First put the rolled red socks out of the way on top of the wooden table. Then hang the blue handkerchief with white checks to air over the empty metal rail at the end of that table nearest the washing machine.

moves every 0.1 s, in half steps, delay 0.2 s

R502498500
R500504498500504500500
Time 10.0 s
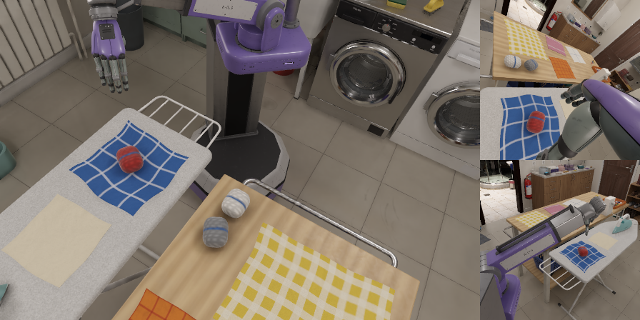C553 R433658435500600500525500403093t515490622i521603619m504605623r487605619l472601598e440618475

R501512492500512500500
R501524486500522500500
R503532480500532500500
R504540476500538500500
R504542474500540502500
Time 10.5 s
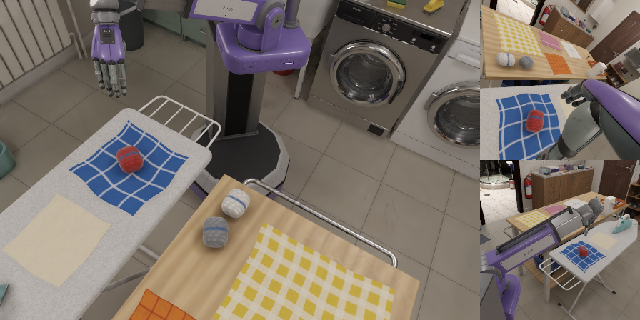C553 R433662432501600500511500401093t515490622i521603619m504605623r487605619l472601598e444622474

R502542474500540502500
R502544472500540502500
R502544472498540502500
R502544472498540500500
R502542474500540500500
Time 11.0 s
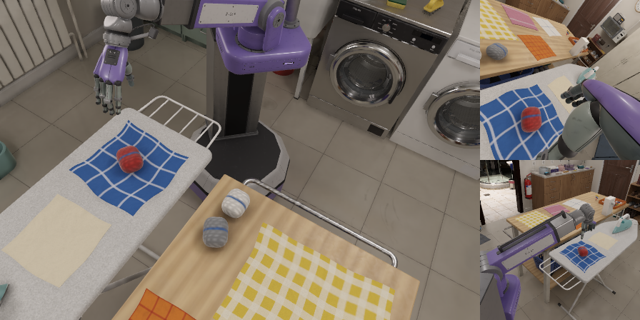C553 R433675425500600500472500404093t515490622i521603619m504605623r487605619l472601598e453632470

R502542474500540502500
R504542474500540502500
R504544474500542502500
R502544474500542500500
R502544472500540500500
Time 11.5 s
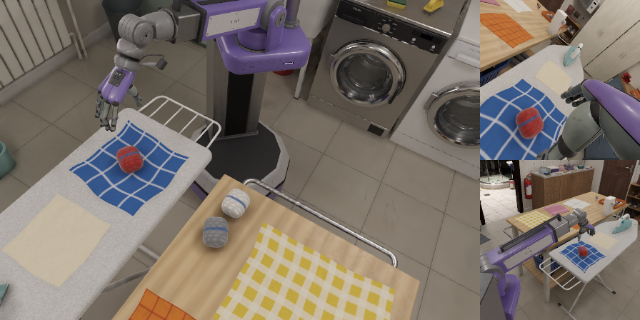C553 R433685419500600500443500418093t515490622i521603619m504605623r487605619l472601598e461641462

R502542472500540502500
R502544474500540502500
R502540476498538500500
R501536478498534500500
R501522484500524502500
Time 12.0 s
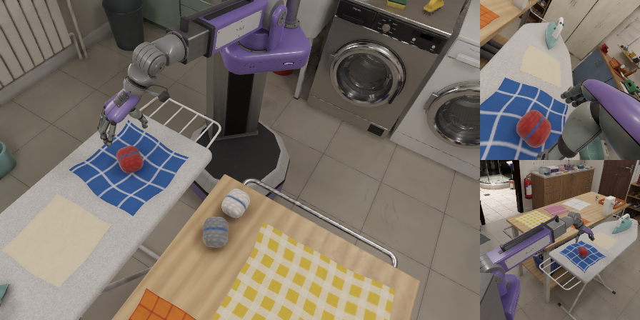C553 R433697411500600500416500445093t515490622i521603619m504605623r487605619l472601598e468650452

R503510492
R500500500500502500500
R500498502
hold
hold
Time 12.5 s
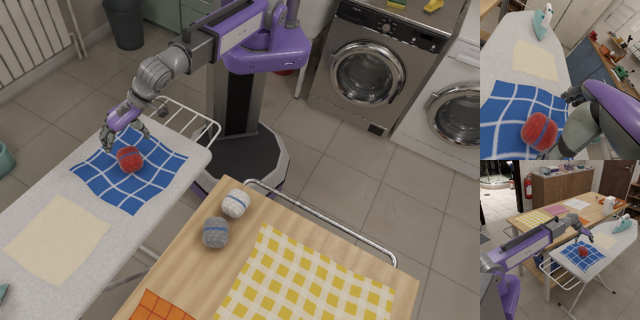C553 R433699410500600500413500451093t515490622i521603619m504605623r487605619l472601598e469653448

hold
hold
R502498502
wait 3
R498526500500498500500t500502500i500498501m500498500r500498500l500499501
R498556500t500505500i500496501m500495500r500495500l500497502
R498576500500496500500i500496501m500495500
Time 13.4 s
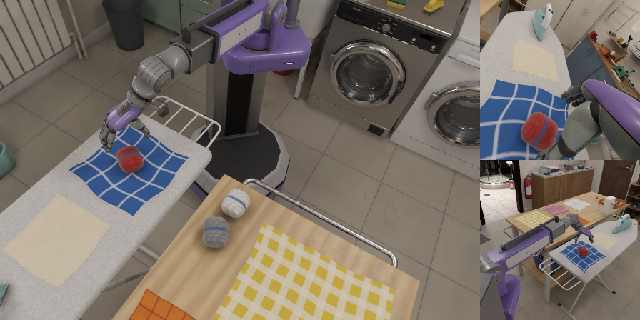C553 R433701410500600500413500451093t515491622i521603619m504605623r487605620l472601599e469654448

R498576500500496500500i500499500m500499500r500497500l500497501
R498568500500496500500t500513502i500494502m500497501
R500556500t500501500i500501500m500499500r500499500
R500546502500498500500i500501500l500501500
R500534500t500502500i500499500m500499500
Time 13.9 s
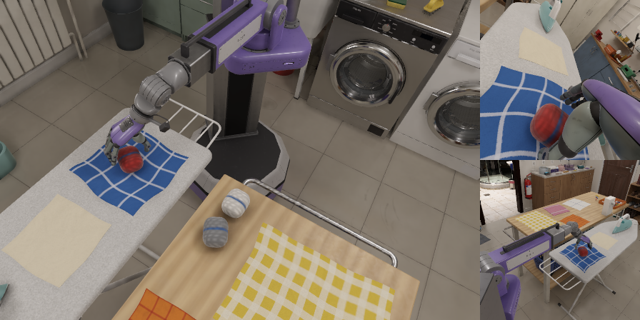C553 R433719409500600500414500448082t515501623i521597621m504599623r488600620l472597600e468669448

R500518500t500498499i500499500m500499500l501498501
Rl500499500
R502500502i500501500
Rt500498500m500501500l500500501
hold
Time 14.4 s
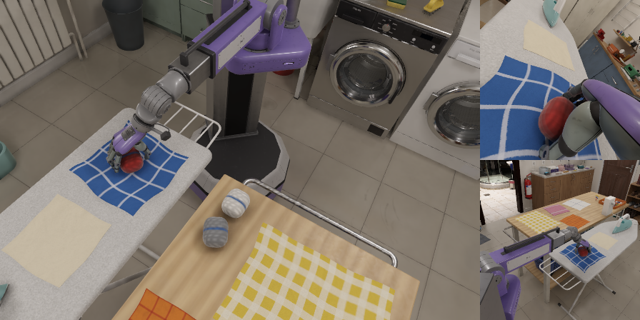C553 R433724409500600500415500448086t515497622i521598621m504598623r488599620l472597601e468673448

Rt500504500i500501500m500497500r500497500l500502499
Rt500508500i500498501m500493500r500494500l500501500
Rt500511500i500495502m500490500r500491500l500497501
Rt500511500i500491502m500489500r500490500l500494503
Rt500510500i500490502m500489500r500489500l500492503
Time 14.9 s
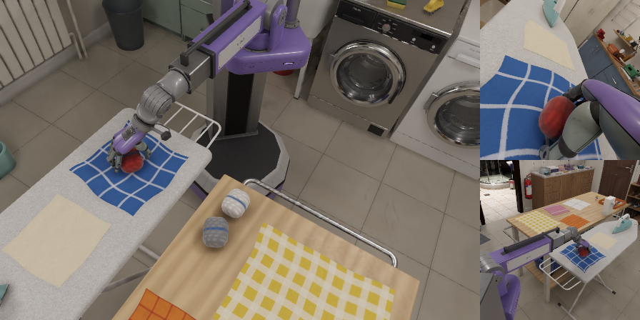C553 R433724410500600500415500448076t515504622i521596621m504593623r488593620l472597601e468673448

Rt500507500i500489501m500490500r500489500
Rt500506500i500489501m500495500r500496500l501494502
Rt500505500i500496500m500496500r500496500l501495502
Rt500505500i500497500
Rt500501500l500494502
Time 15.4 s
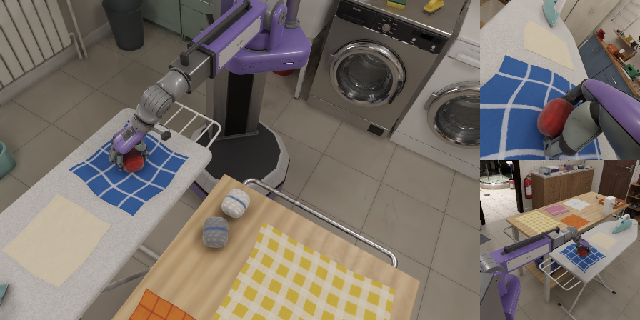C553 R433724410500600500415500448054t515512622i521583623m504581623r488582620l472587605e468673448

Rt500502500i500497500l500497501
Rt500504500i500497500l500497501
Ri500497500
Rt500513498i500495500m500495499r500496500l500496501
Rt501524494i499489499m500491498r500495500l500495501
Rt502530491i499485499m500490498r500495500
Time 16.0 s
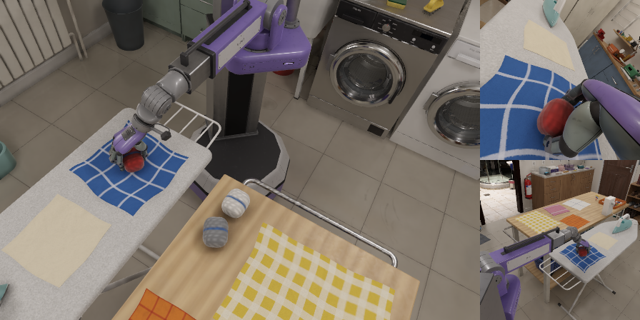C553 R433724410500600500415500448050t515515623i521580623m504579623r488580620l472580607e468673448

Rt502521494i500488499m500492499r500495500l500496501
Rt500510498i500492499m500493499r500493500l500495500
Rt499503500i500495499r500491499l500493500
Rt499501501i500497500m500495500l500494500
Rt499501500i500498500m500497500r500494499l500496500
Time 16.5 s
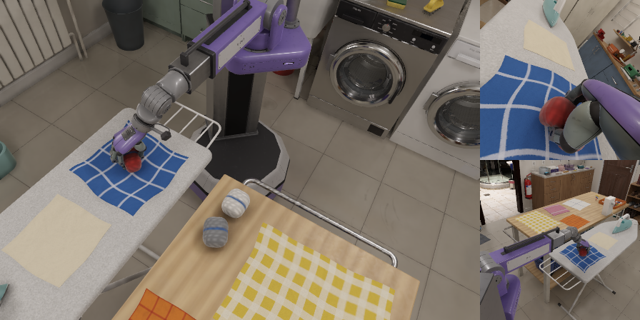C553 R433724410500600500415500448026t516530620i521572623m504570622r488573620l472573608e468673448

Rt499501500i500499500
Rm500498500r500496500l500498500
Rt500503500
R500488500t500503500
R500468500i500499500m500499500
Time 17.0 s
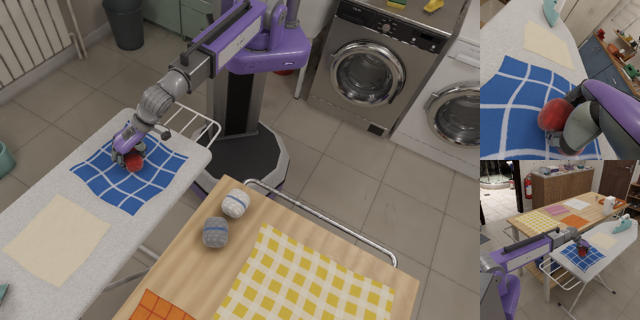C553 R433724410500600500415500448034t516522622i520573623m504569623r487568620l472568608e468673448

R502442498500498500500t499503499
R504418494
R515412479500496500500
R531420456
R545444433500496498500
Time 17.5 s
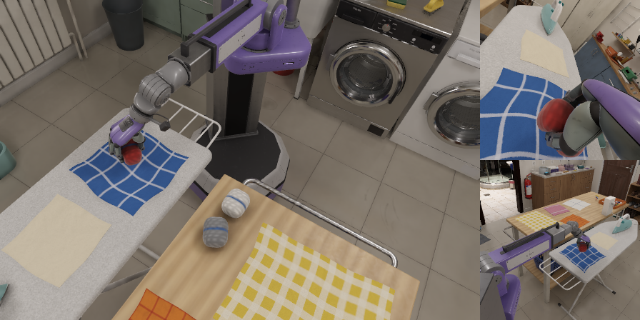C553 R435707407500600500416500446036t516520622i520574623m504569623r487567620l472567608e469661447

R556468416
R562488408500496500500
R564496406
R565500404
R563498404498498500500
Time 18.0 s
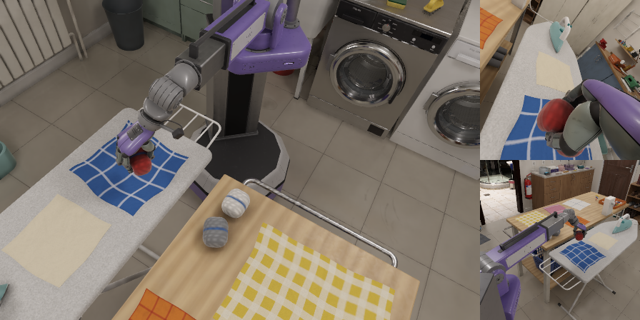C553 R449701385500600501417500444036t516520622i520574623m504569623r487567620l472567608e479654428

R562498406498496500500t499503500
R562498408
R562498408500496498500
R562498408
R562498406498496500500
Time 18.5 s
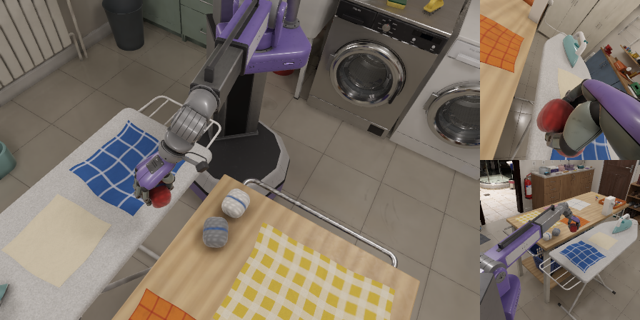C553 R464701363500600501418500443037t515520622i520573623m504569623r487567620l472567608e491653406

R564498406
R562500408498496500500
R562502408
R556518418
R544544435498498498500
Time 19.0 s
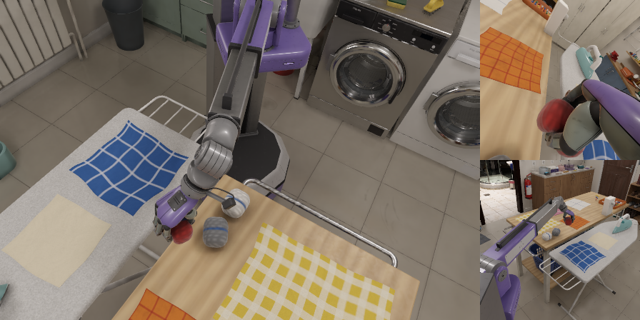C553 R479702339500600501420500440037t515520622i520573623m504569623r487567620l472567608e503653383

R529568460
R515582481
R504582496
R498570502
R498556502
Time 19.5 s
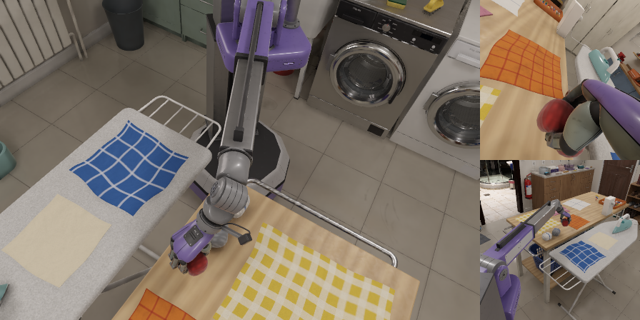C553 R487718329501600500420501440036t515520622i520573623m504569623r487567620l472567608e509668373

R500542502
R500526502
R500510502
R500500502
hold
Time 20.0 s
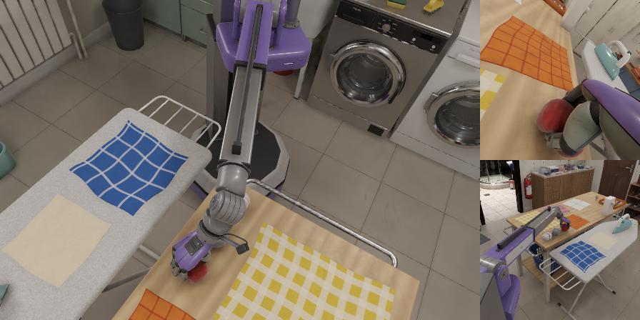C553 R486728329501600500420500440036t515520622i520573623m504569623r487567620l472567608e509677374

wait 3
R498496504
hold
hold
R500496502
hold
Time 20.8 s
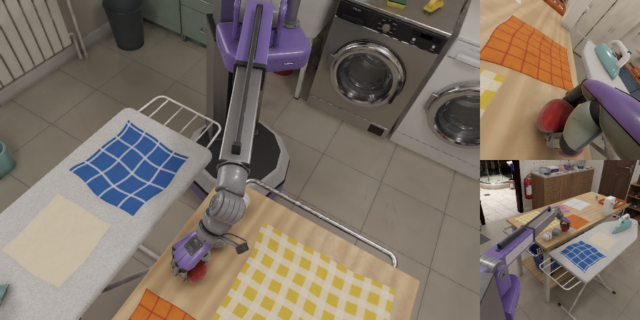C553 R486728329501600500420501440036t515520622i520573623m504569623r487567620l472567608e509677374

hold
Rt500501500i501502500m500502500r500501500l500502500
Rt500492501i501510500m500513501r500513501l500512499
Rt500482500i500519499m500521501r500520501l500523496
Rt500483499i500518498m500524499r500525500l499523495
Rt500485499i500514498m500517499r500519499l501515495
Rr500512498l500509497
hold
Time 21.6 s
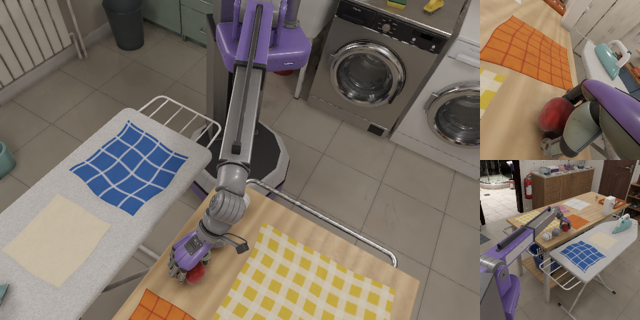C553 R486728329501600500420501440074t515503623i521593622m504592624r487590621l471591604e509677374

hold
hold
hold
R500492502
R500480502
R500464502
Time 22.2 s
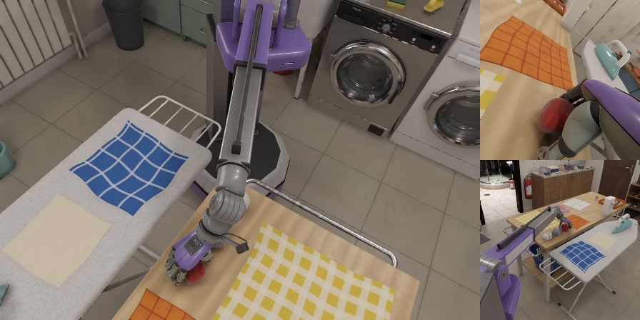C553 R486727329501600500420501440086t515497622i521598621m504598623r487598619l472597601e509676374

R500450502
R500436502
R500424502
R500436502
R500464502
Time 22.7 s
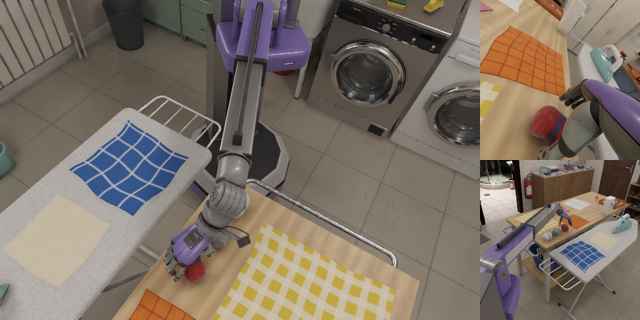C553 R486713329501600500420500440086t515497622i521598621m504598623r487598619l472597601e509665374

hold
hold
R476488532500510502500i500498501m500499500r500497500l500499501
R452478563500520502500t500504499i500495501m500496499r500493500l500496502
R434470586500528502500t500507500i500492502m500492500r500491500l501493503
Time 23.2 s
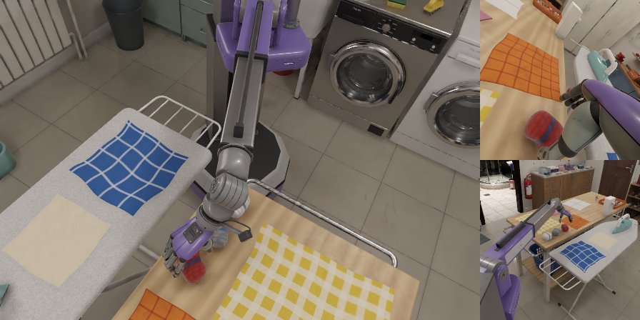C553 R483710332500600500418500443085t515497622i521596621m504597623r487597619l472596601e508661375

R432472590500532502500t500510500i500491502m500490500r500490500l501492503
R428478593502532504500t500510500i500491501m500489500r500489500l501491503
R427484595502532504500t500509500m500490500r500494500l500496501
R425490595502532504500t500508500m500495500r500495500l500497501
R428498593500532502500i500497500m500497500l500498501
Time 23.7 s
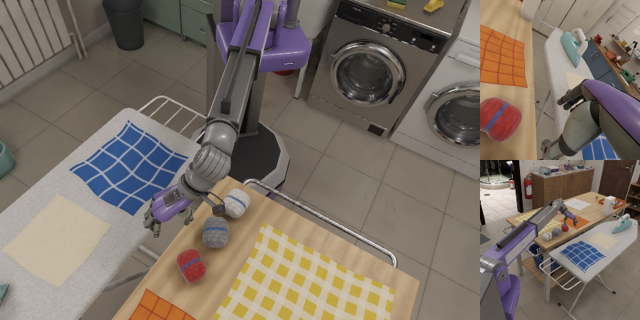C553 R466704355498600500406498467057t515511622i521584623m504582623r487583619l473585605e498657391

R427504595500532502500t500499500i500496500l500499500
R427510595502532504500t499500500l500498501
R428510593502532504500i499500500m500498500
R428510593502532504500t500512498i500495500m500496499
R428510593502532504500t500502500i500499500m501500500
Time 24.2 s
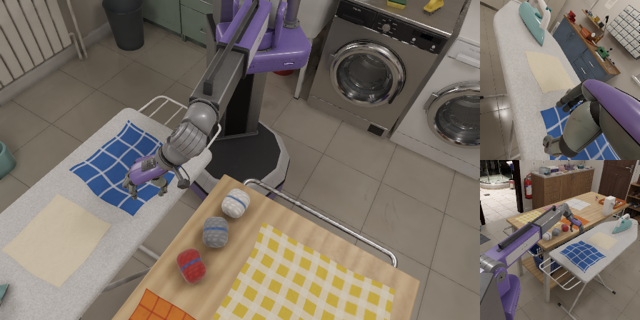C553 R449706376496600501400496491052t515513622i521580623m504580623r487581619l472583606e486659406

R428512593502532502500t501505499i500498500m500499500
R428512593500532502500t500496501i500502500m500502501
R428512593502532504500t500497500m500501500
R430516592502532504500
R432520588502532504500t500498500
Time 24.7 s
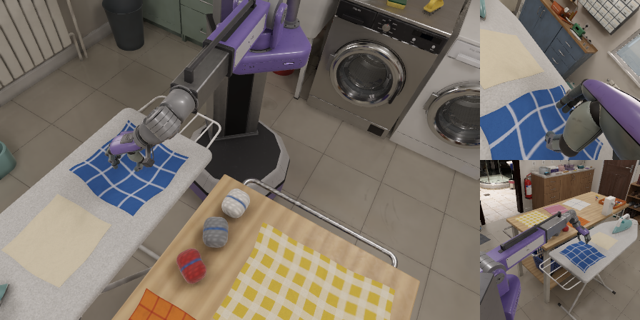C553 R429709402494600502403493522048t515516622i521580623m504580623r487581619l472582606e472662420

R441524576500528502500
R449530567500524502500
R454536559502522502500
R458536553502522504500
R467534542500518502500
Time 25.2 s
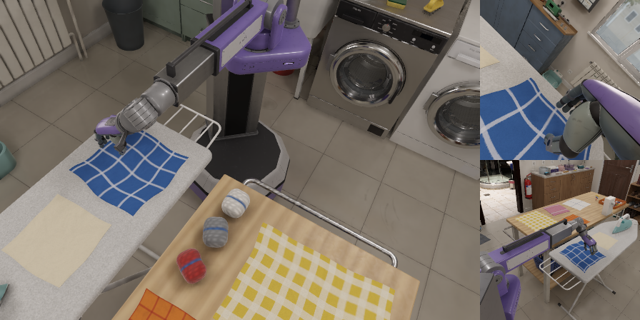C553 R416716419493600504409492542050t515515622i521580623m504580623r487581619l472582606e459668430

R476528532500514502500
R487514519
R495504508
hold
hold
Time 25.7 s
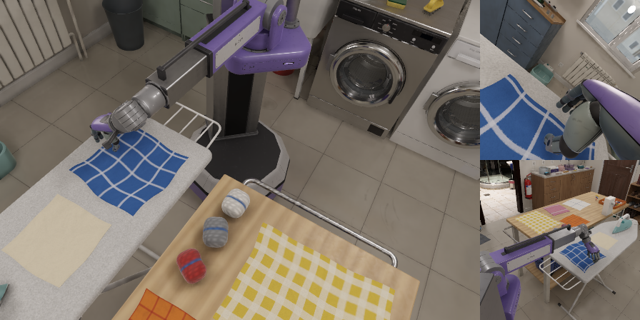C553 R410722425492600505414491550050t515515622i521580623m504580623r487581619l472582606e454674433

hold
hold
R502500500
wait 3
R502502500
R502506500
R500510500
R500510502
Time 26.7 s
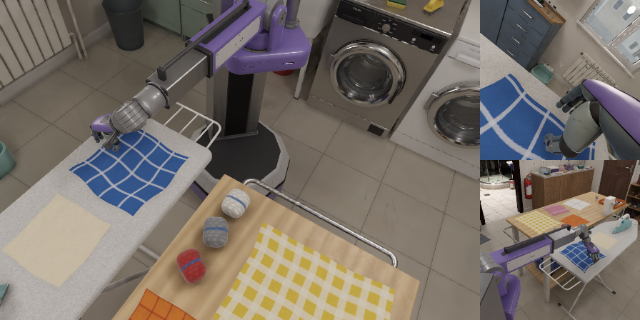C553 R411723425492600505414491550050t515515622i521580623m504580623r487581619l472582606e454675433

R500510502500502500500
R502510502
R502510500
R500510500
R500498500
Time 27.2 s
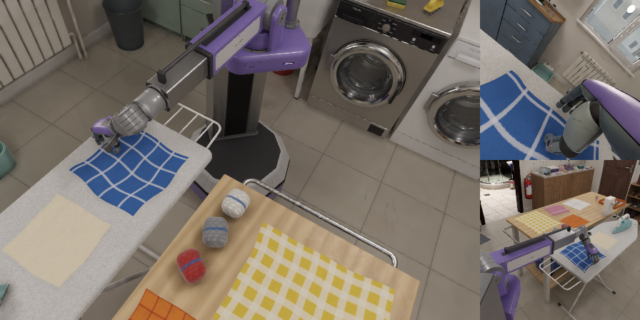C553 R411726425492600505415491551050t515515622i521580623m504580623r487581619l472582606e454677433

hold
hold
hold
hold
hold
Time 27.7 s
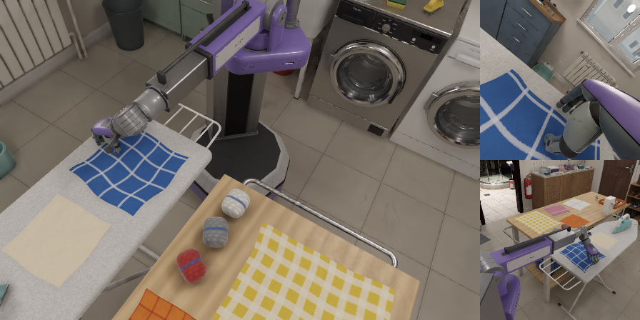C553 R411726425492600505415491551050t515515622i521580623m504580623r487581619l472582606e454677433

R500500502
R500502502
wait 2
R489502507500500498500
R477504514498498496500
R464504522
R458504525498500498500t500502500
R450504531498500498500t500503500
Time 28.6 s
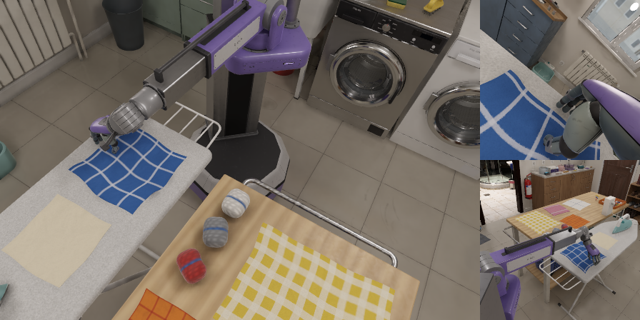C553 R407726427495600503414494550052t515513622i521580623m504580623r487581619l472582606e450676435

R446506532496500496500
R450508531491500485500t500505499
R458512525486500475500
R464514522480500467500t500506499
R471514518480500467500
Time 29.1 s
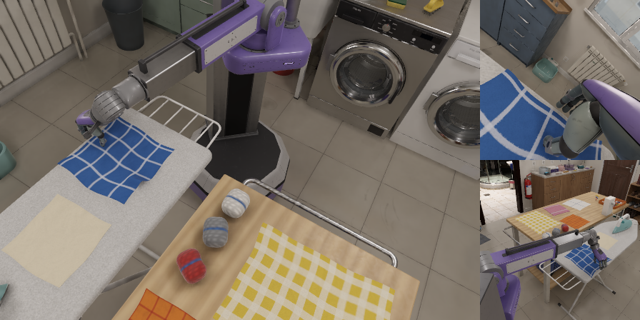C553 R395728434509599495414510550051t515514622i521580623m504580623r487581619l472582606e436674443

R475514516478500464500t501505499
R479514515478500464500
R481514513478500464500
R483514509480500465500
R485514507480500465500
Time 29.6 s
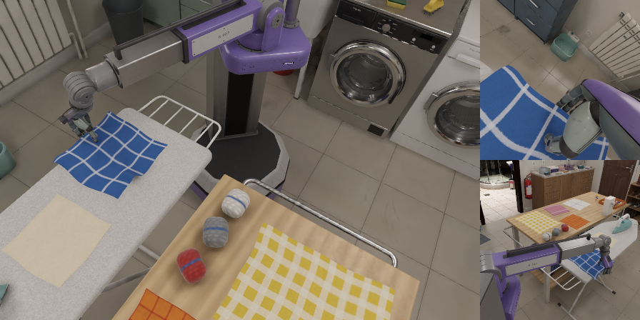C553 R391731437536591479422542546049t515515622i521580623m504580623r487581619l472582606e416673454

R487514507478500464500t500503500
R492514505478500464500
R496512504480500467500
R498508502487500479500
R500502502495500492500t500505500
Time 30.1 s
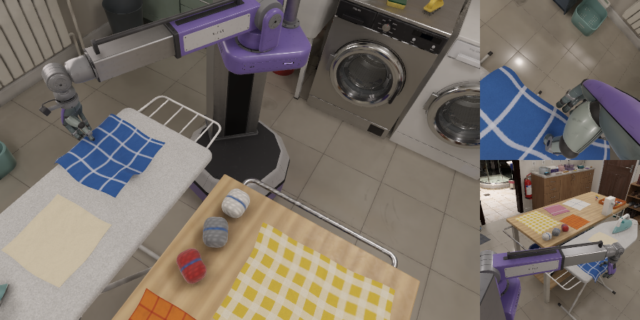C553 R389733438561571464439571536051t515514622i521580623m504580623r487581619l472582606e399677462

hold
hold
hold
R506492496i500499500m500497500r500497500l500497501
R513486493t500505500i500497500m500495500r500495500l500495501
R517484491r500495500
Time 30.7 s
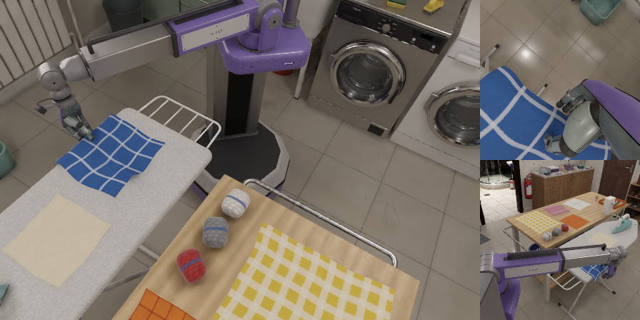C553 R389733438564567463442574534048t515516622i521580623m504579623r487580619l472582606e397677463

R516488493i500497500m500495500r500495500l500495501
R508492497i500495500m500495500r500495500l500495501
R502494500t500502500i500494500m500495500r500495500l500495500
R498494502t500504500i500493500m500495500r500496500l500495500
R498492504t500505500i500493500m500495500r500496500l500495500
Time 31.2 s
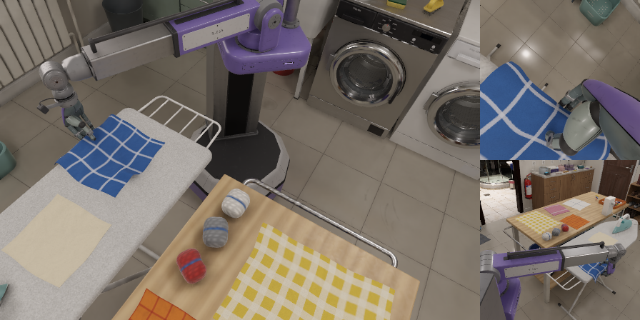C553 R392731436564568463442574534036t515520622i521572623m504570623r487571619l472573608e399675462

R498492504t500505500i500493500m500495500r500496500l500493500
R498494502t500505499i500493499m500495500r500496500
R498494502t499506500i500493499m500495500r500496500l500494500
R498494502i500495499m500495500r500496500l500496500
R498492504t500504500m500495500r500496500l500496500
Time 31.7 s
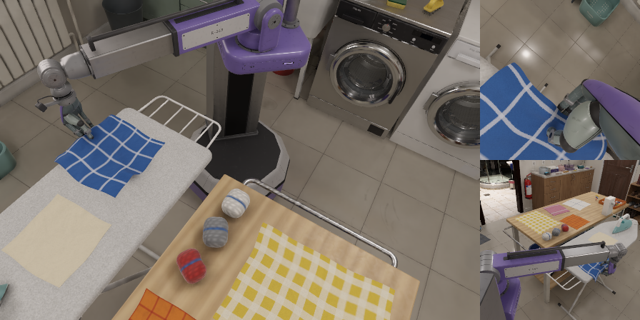C553 R391729437564568463442574534019t515528622i521562623m504562623r487565619l472564608e398674463

R498492504t500505500i500498500m500495500r500496500l500496500
R498494502t500506500m500495500r500496500l500496500
R498494502t500506500m500495500r500496500l500496500
R498494502t500506500i500498500m500495500r500496500l500495499
R498492502t500507499i500496499m500495500r500496500l501495499
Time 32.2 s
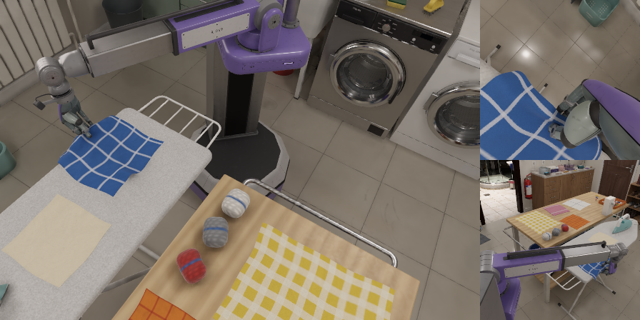C553 R390728438564567463442574534008t515534623i521560622m504555623r487559619l472558608e397673463

R498492502t500507499i500495499m500494500r500496500
R498494502t500508499m500494500r500495500l500499500
R500496502t501509497i500497500m500498499r500494500l500498500
Rt503523490i499490497m500494496r500494500l500497499
Rt505535482i499483494m501490494
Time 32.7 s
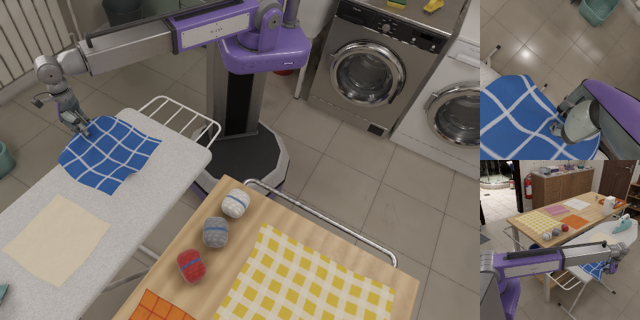C553 R389727438564567463442574534004t514536623i521560622m504551624r487551619l472553607e397672464

Rt505535480i499480493m501488494
Rt505531482
R504492500502500502500
R506478496503500508500t504530483l500499500
R512460495507500515500
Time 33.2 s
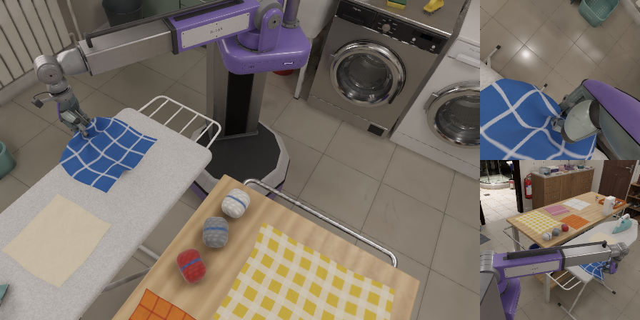C553 R389727438563568463442573535000t516543621i524557622m507552624r487548619l473551606e397672464

R519446491511502519500t504531482i496482493m498486493
R525432490512498523500
R533418484510492527500
R541408483508486529500
R549400479508484531500
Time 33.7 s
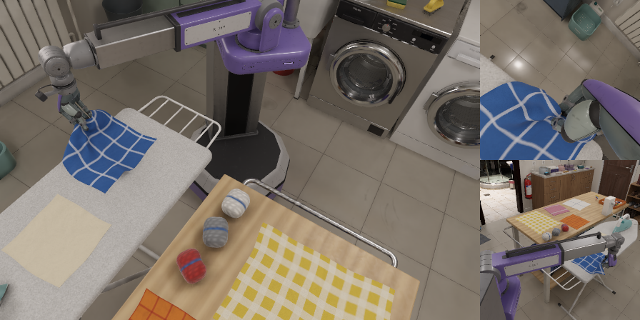C553 R393713436551581470429559539000t516543621i522558622m507552624r487548619l473550606e409658458

R551400479508484531500
R554400478508482531500
R558404476508482531500
R564410474508482531500
R572416471508482533500
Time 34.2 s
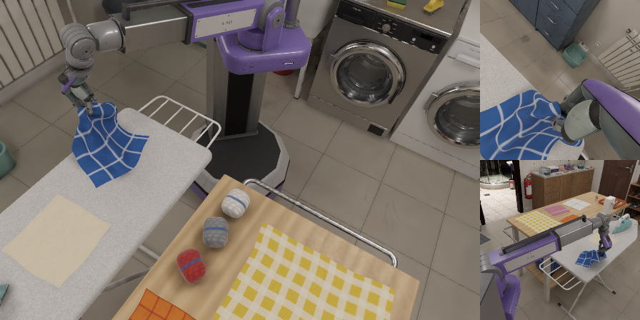C553 R405688431531594482411535530000t516543621i522557622m507552624r487548619l473550606e433638452

R580422469508482533500
R586428468508482533500
R588432466508484531500
R589436464508484531500
R591438464508482531500
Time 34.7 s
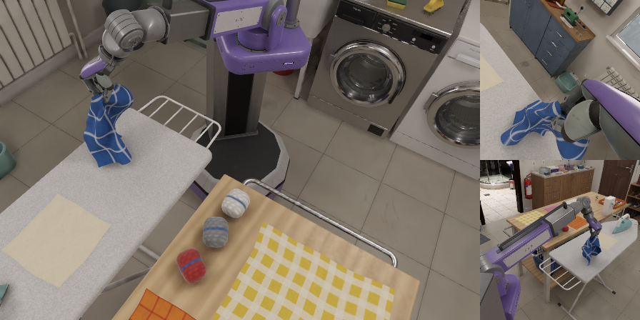C553 R426668423502600493401503517000t516543621i522557622m507552624r487548619l473550606e463626446

R590438466508482531500
R590438466508482531500
R586440466508484531500i498482493
R580446469508484529500
R560460476507488520500
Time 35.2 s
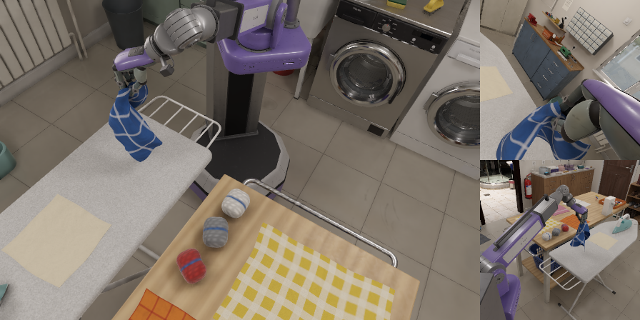C553 R447652414476597498403476501000t516543621i522557622m507552624r487548619l473550606e491620441

R533478488
R508492497500498502500
hold
hold
R500500500
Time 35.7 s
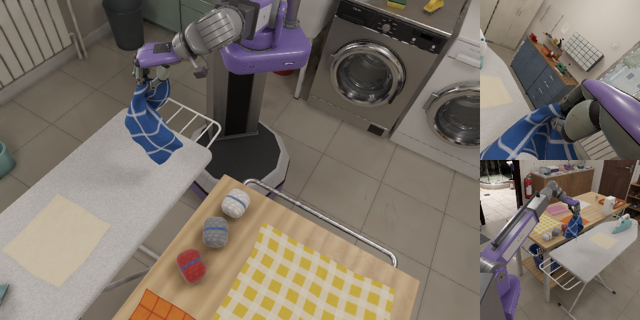C553 R453648412469595499405469497000t516543621i522557622m507552624r487548619l473550606e501619439

hold
hold
R498500502
hold
R500500500
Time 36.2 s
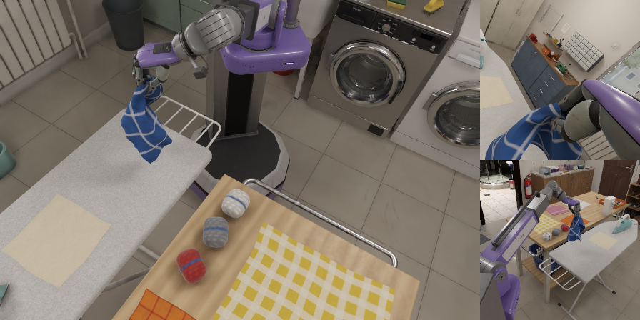C553 R453648412469595499405469497000t516543621i522557622m507552624r487548619l473550606e500619439

R500500500
hold
hold
R522498499500494502500
R558498498498486504500
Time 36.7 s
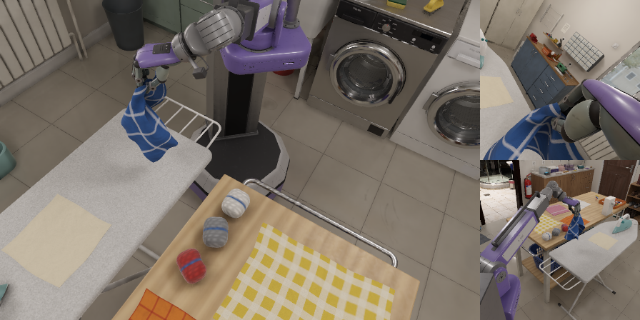C553 R453648412469595499405469496000t516543621i522557622m507552624r487548619l473550606e500619439

R590498496498478506500
R607498495498476506500
R611498493498474506500
R615498494498472504500
R615498494498472504500
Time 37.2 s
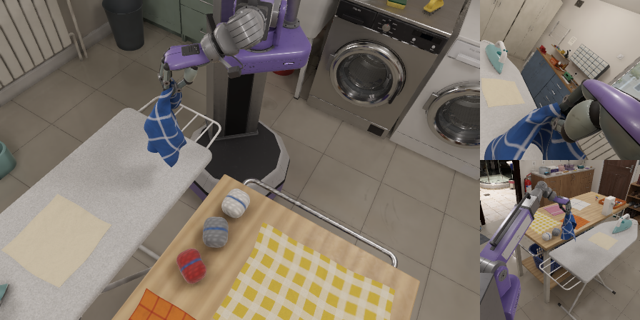C553 R477648410465593490409464479000t516543621i522557622m508552624r487548619l473550606e518622446

R613498492498472506500
R615498492498472506500
R613498494498472504500
R615498494498472504500
R613498492498472506500
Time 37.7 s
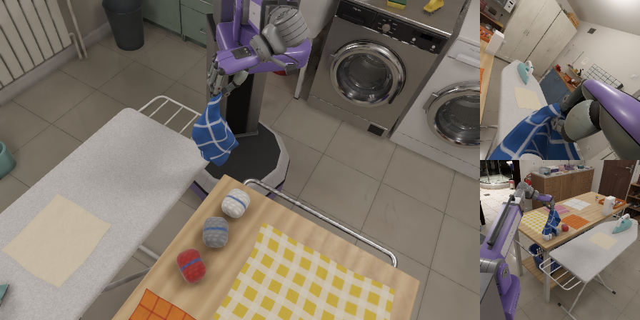C553 R505647408464591480419459459000t516543621i522557622m508553624r487548619l473550606e540624454

R613502492498472506500
R611508491498472504500
R611516491498472504500
R609524491496474504500
R607532493496476504500
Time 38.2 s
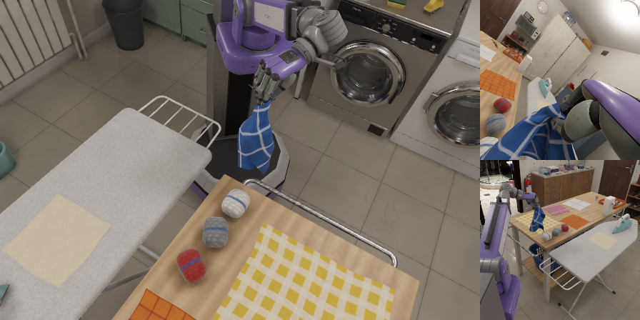C553 R531649405464589471432454444000t516543621i522557622m508553624r487548619l473550606e558628460

R605538493496476504500
R603540491494474504500
R603542491494474502500
R601544489494474502500
R599548485496474504500
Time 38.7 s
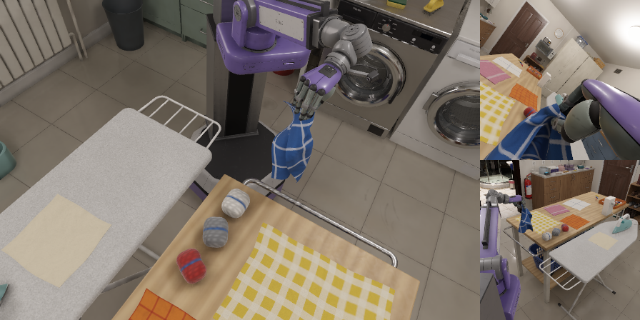C553 R561659403469585458448448432000t516543621i522557622m508553625r487548619l473550606e575637465

R590550480496480504500
R578554473496490502500
R566558466
R561560462498498500500
R545556457498498500500
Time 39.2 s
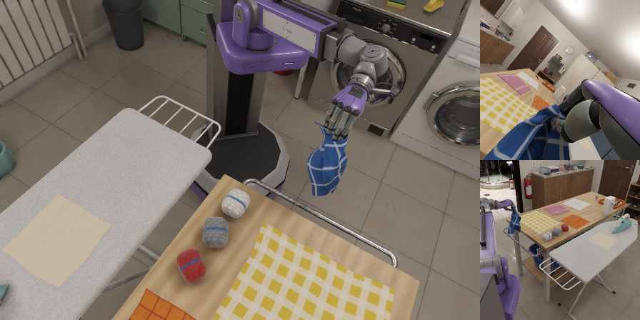C553 R582673396471583452457444429000t516543621i522557622m508553625r487548619l473550606e589650463

R523546453498498500500
R497532450498500500500
R479520449
R469514450
R467512450
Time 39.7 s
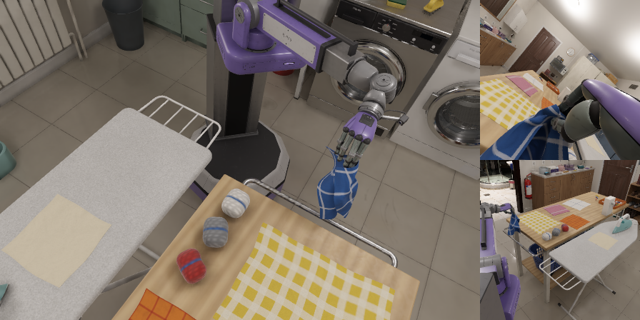C553 R585682383470582451458443430000t516543621i522557622m508553625r487548619l473550606e594659451

R471524456
R476540466
R485562483498500500500
R494578498
R502588506498500502500
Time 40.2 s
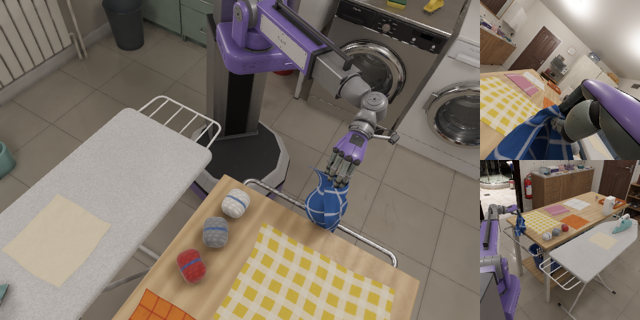C553 R579691375471582451458442430000t516543621i522557622m508553625r487548619l473550606e590666443

R503592510
R505592510498500502500
R505592512496500502500
R505592512494500502500
R505592514494500504500
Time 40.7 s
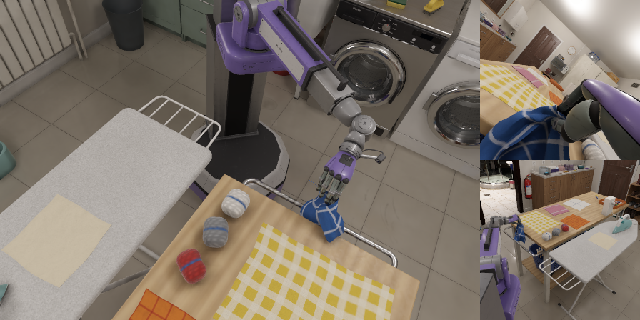C553 R581717377469579448459439432000t516543621i522557622m508553625r487548619l473550606e591687445

R505586512496500504500
R503572512496500504500
R501546508
R500522506
hold
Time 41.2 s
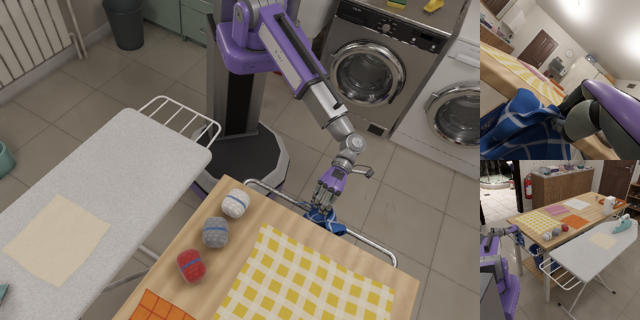C553 R582734379467576445461435434000t516543621i522557622m508553625r487548619l473550606e593706447

hold
R498496500
hold
hold
R496496500
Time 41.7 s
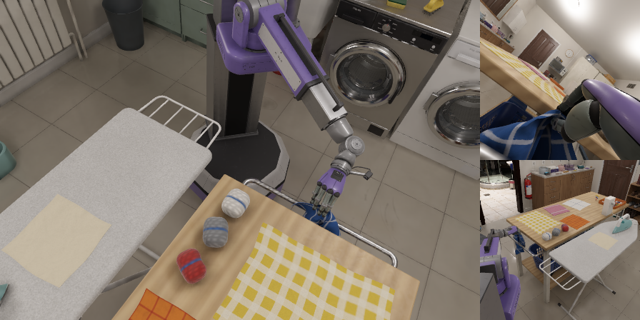C553 R582735379467577445461436434000t516543621i522557622m508553625r487548619l473550606e593706447

hold
R498496502
hold
hold
hold
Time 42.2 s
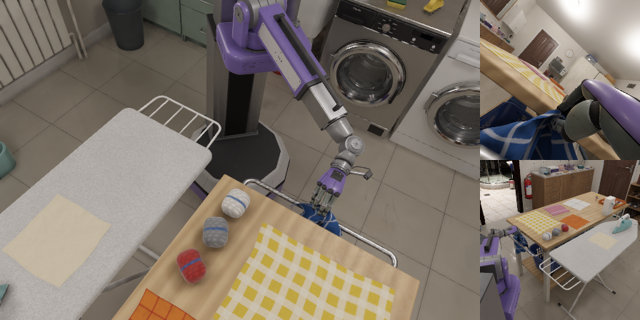C553 R582734379467577445461436434000t516543621i522557622m508553625r487548619l473550606e593706447

hold
hold
hold
hold
hold
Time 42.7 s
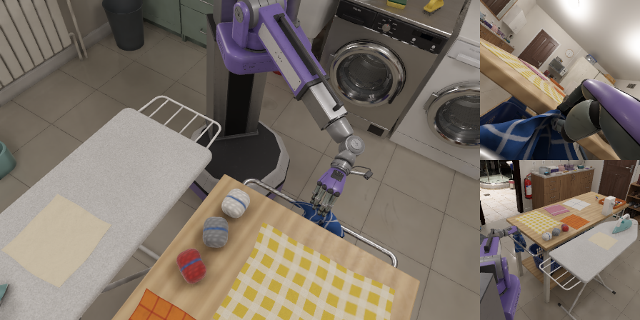C553 R582734379467577445461436434000t516543621i522557622m508553625r487548619l473550606e593706447

hold
hold
hold
hold
hold
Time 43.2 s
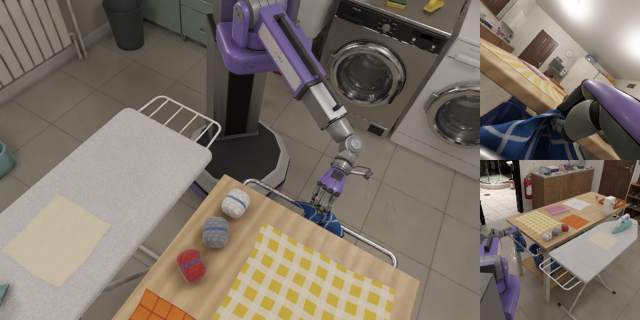C553 R582734379467577445461436434000t516543621i522557622m508553625r487548619l473550606e593706447

hold
hold
hold
hold
hold
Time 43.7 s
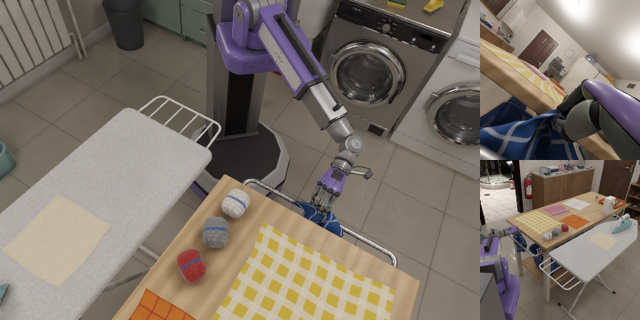C553 R582734379467577445461436434000t516543621i522557622m508553625r487548619l473550606e593706447

hold
hold
hold
hold
hold
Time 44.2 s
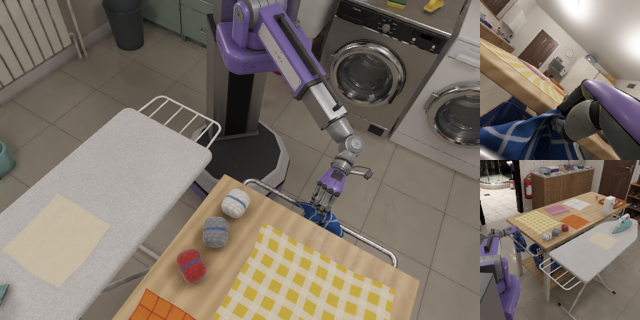C553 R582734379467577445461436434000t516543621i522557622m508553625r487548619l473550606e593706447

hold
hold
hold
hold
hold
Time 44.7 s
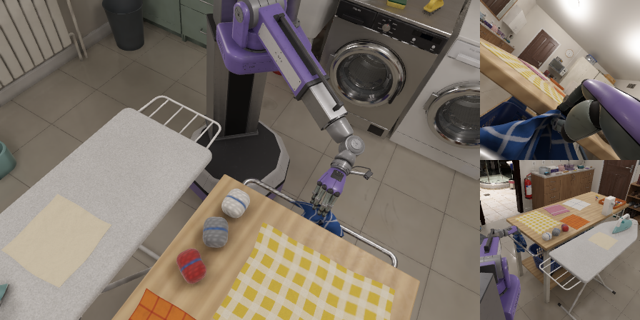C553 R582734379467577445461436434000t516543621i522557622m508553625r487548619l473550606e593706447

hold
hold
R507502516492498503500
R518508535483498509500
R529516552477500512500
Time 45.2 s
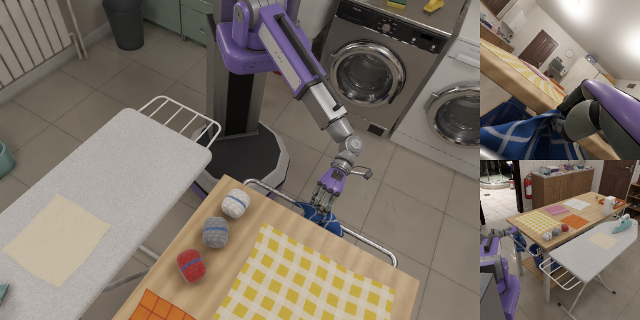C553 R582734380466575444462434435000t516543621i522557622m508553625r487548619l473550606e594707448

R534522560473500514500
R534532560473500516500
R532538558473500516500
R527546548475500514500
R521550540477500512500
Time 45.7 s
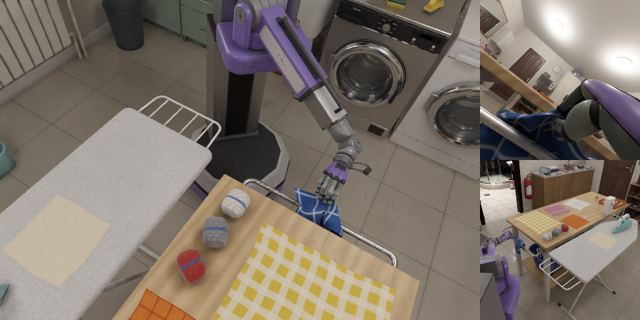C553 R591741395458554427473416454000t516543621i522557622m508553624r487548619l473550606e601724462

R516558529479500511500
R512560523481500511500
R507560513485502509500
R500556504489502507500
R494554494492500505500
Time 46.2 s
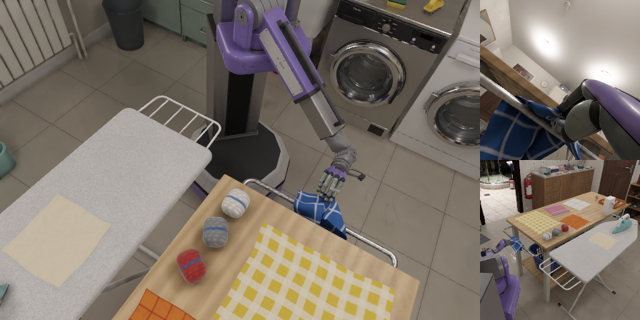C553 R595754401453538420480407468000t516543621i522557622m508552624r487548619l473550606e606746466

R493550489494500504500
R491544487494500502500
R493538489496500502500
R494522494498500502500
hold
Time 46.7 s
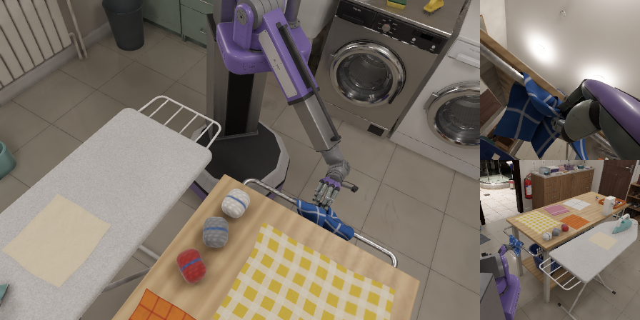C553 R593767398452531418484405474000t516543621i522557622m508552624r487548619l473550606e605761463

hold
hold
hold
Rt504529484i498484494m497488494r500501501l500501500
Rt501510495i499499500m497501499r499514503l495512502
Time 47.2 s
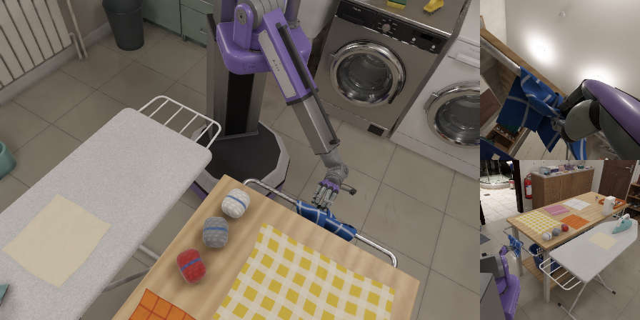C553 R593767398452531418484405474000t516543621i522557622m508552624r487548619l473550606e605762463

Rt500477502i499522502m499525501r498532503l496530501
Rt501459501i500535500m500539500r498540500l499538497
Rt500456501i500532499m501533499r501531497
Rt499473499m500516498r502517497l502515496
Rt500491499m500509498r502508498l503506498
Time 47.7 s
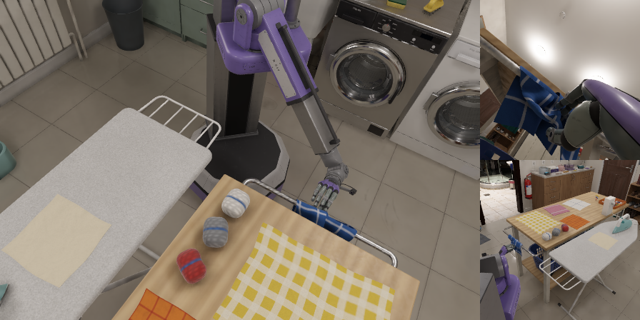C553 R593767398452531418484405474071t516504623i521591622m504589624r486591621l470589604e605762463

Rl502503499
Rt500500499m500504499l501503499
hold
hold
hold
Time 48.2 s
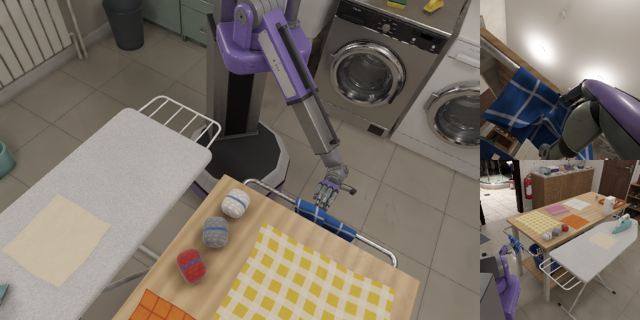C553 R593767398452531418484405474080t515500622i521595622m504595623r487596619l472594602e605762463

R502498506
R509498519504500496500
R516496531508500495500
R521492540513500493500
R523486544515502493500
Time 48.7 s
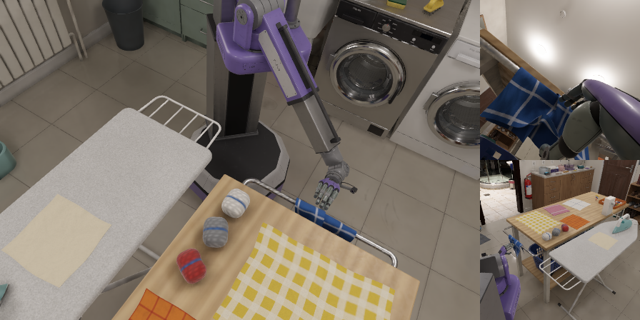C553 R595767401453534419482406471080t515500622i521595622m504595623r487596619l472594602e607760466

R525478546517502491500
R527468546517500489500
R527454548521500487500
R527446546521500487500
R522452538519500489500
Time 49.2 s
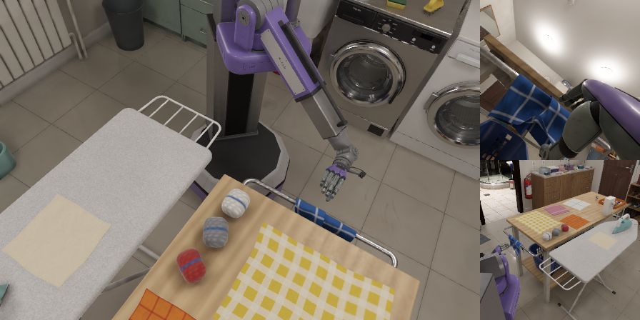C553 R603760414456551426474414456080t515500622i521595622m504595623r487596619l472594602e612746477

R512468525513500493500
R505482512506500496500
hold
hold
hold
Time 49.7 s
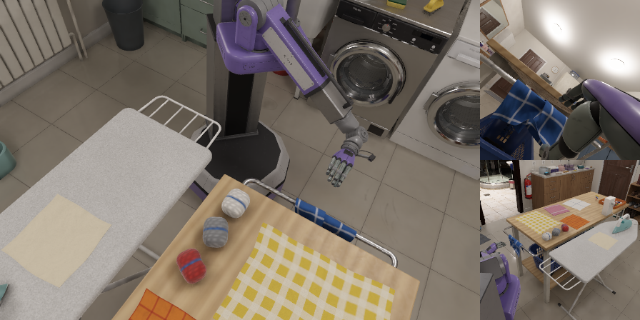C553 R606755419458559431470419449080t515500622i521595622m504595623r487596619l472594602e614734483

hold
hold
R498500500
hold
hold
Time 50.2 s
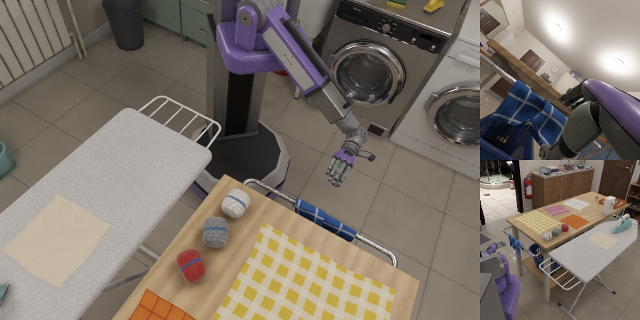C553 R606755419458559431470419450080t515500622i521595622m504595623r487596619l472594602e614734482

hold
hold
hold
hold
hold
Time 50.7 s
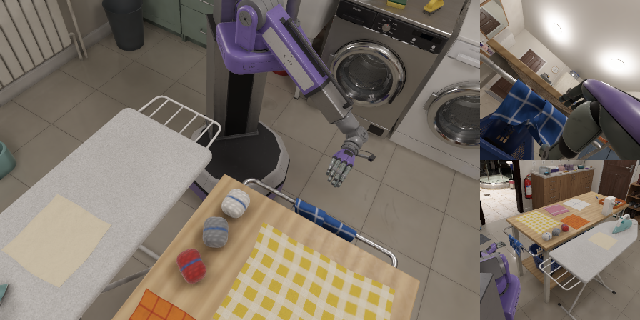C553 R606755419458559430470419450080t515500622i521595622m504595623r487596619l472594602e614735482

hold
hold
hold
hold
hold
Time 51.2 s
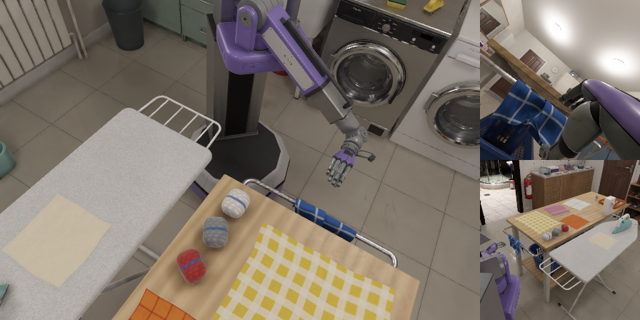C553 R606755419458559430470419450080t515500622i521595622m504595623r487596619l472594602e614735482

hold
hold
hold
hold
hold
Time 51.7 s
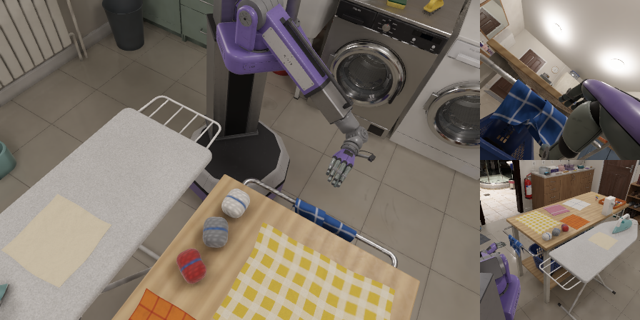C553 R606755419458559430470419450080t515500622i521595622m504595623r487596619l472594602e614735482

done
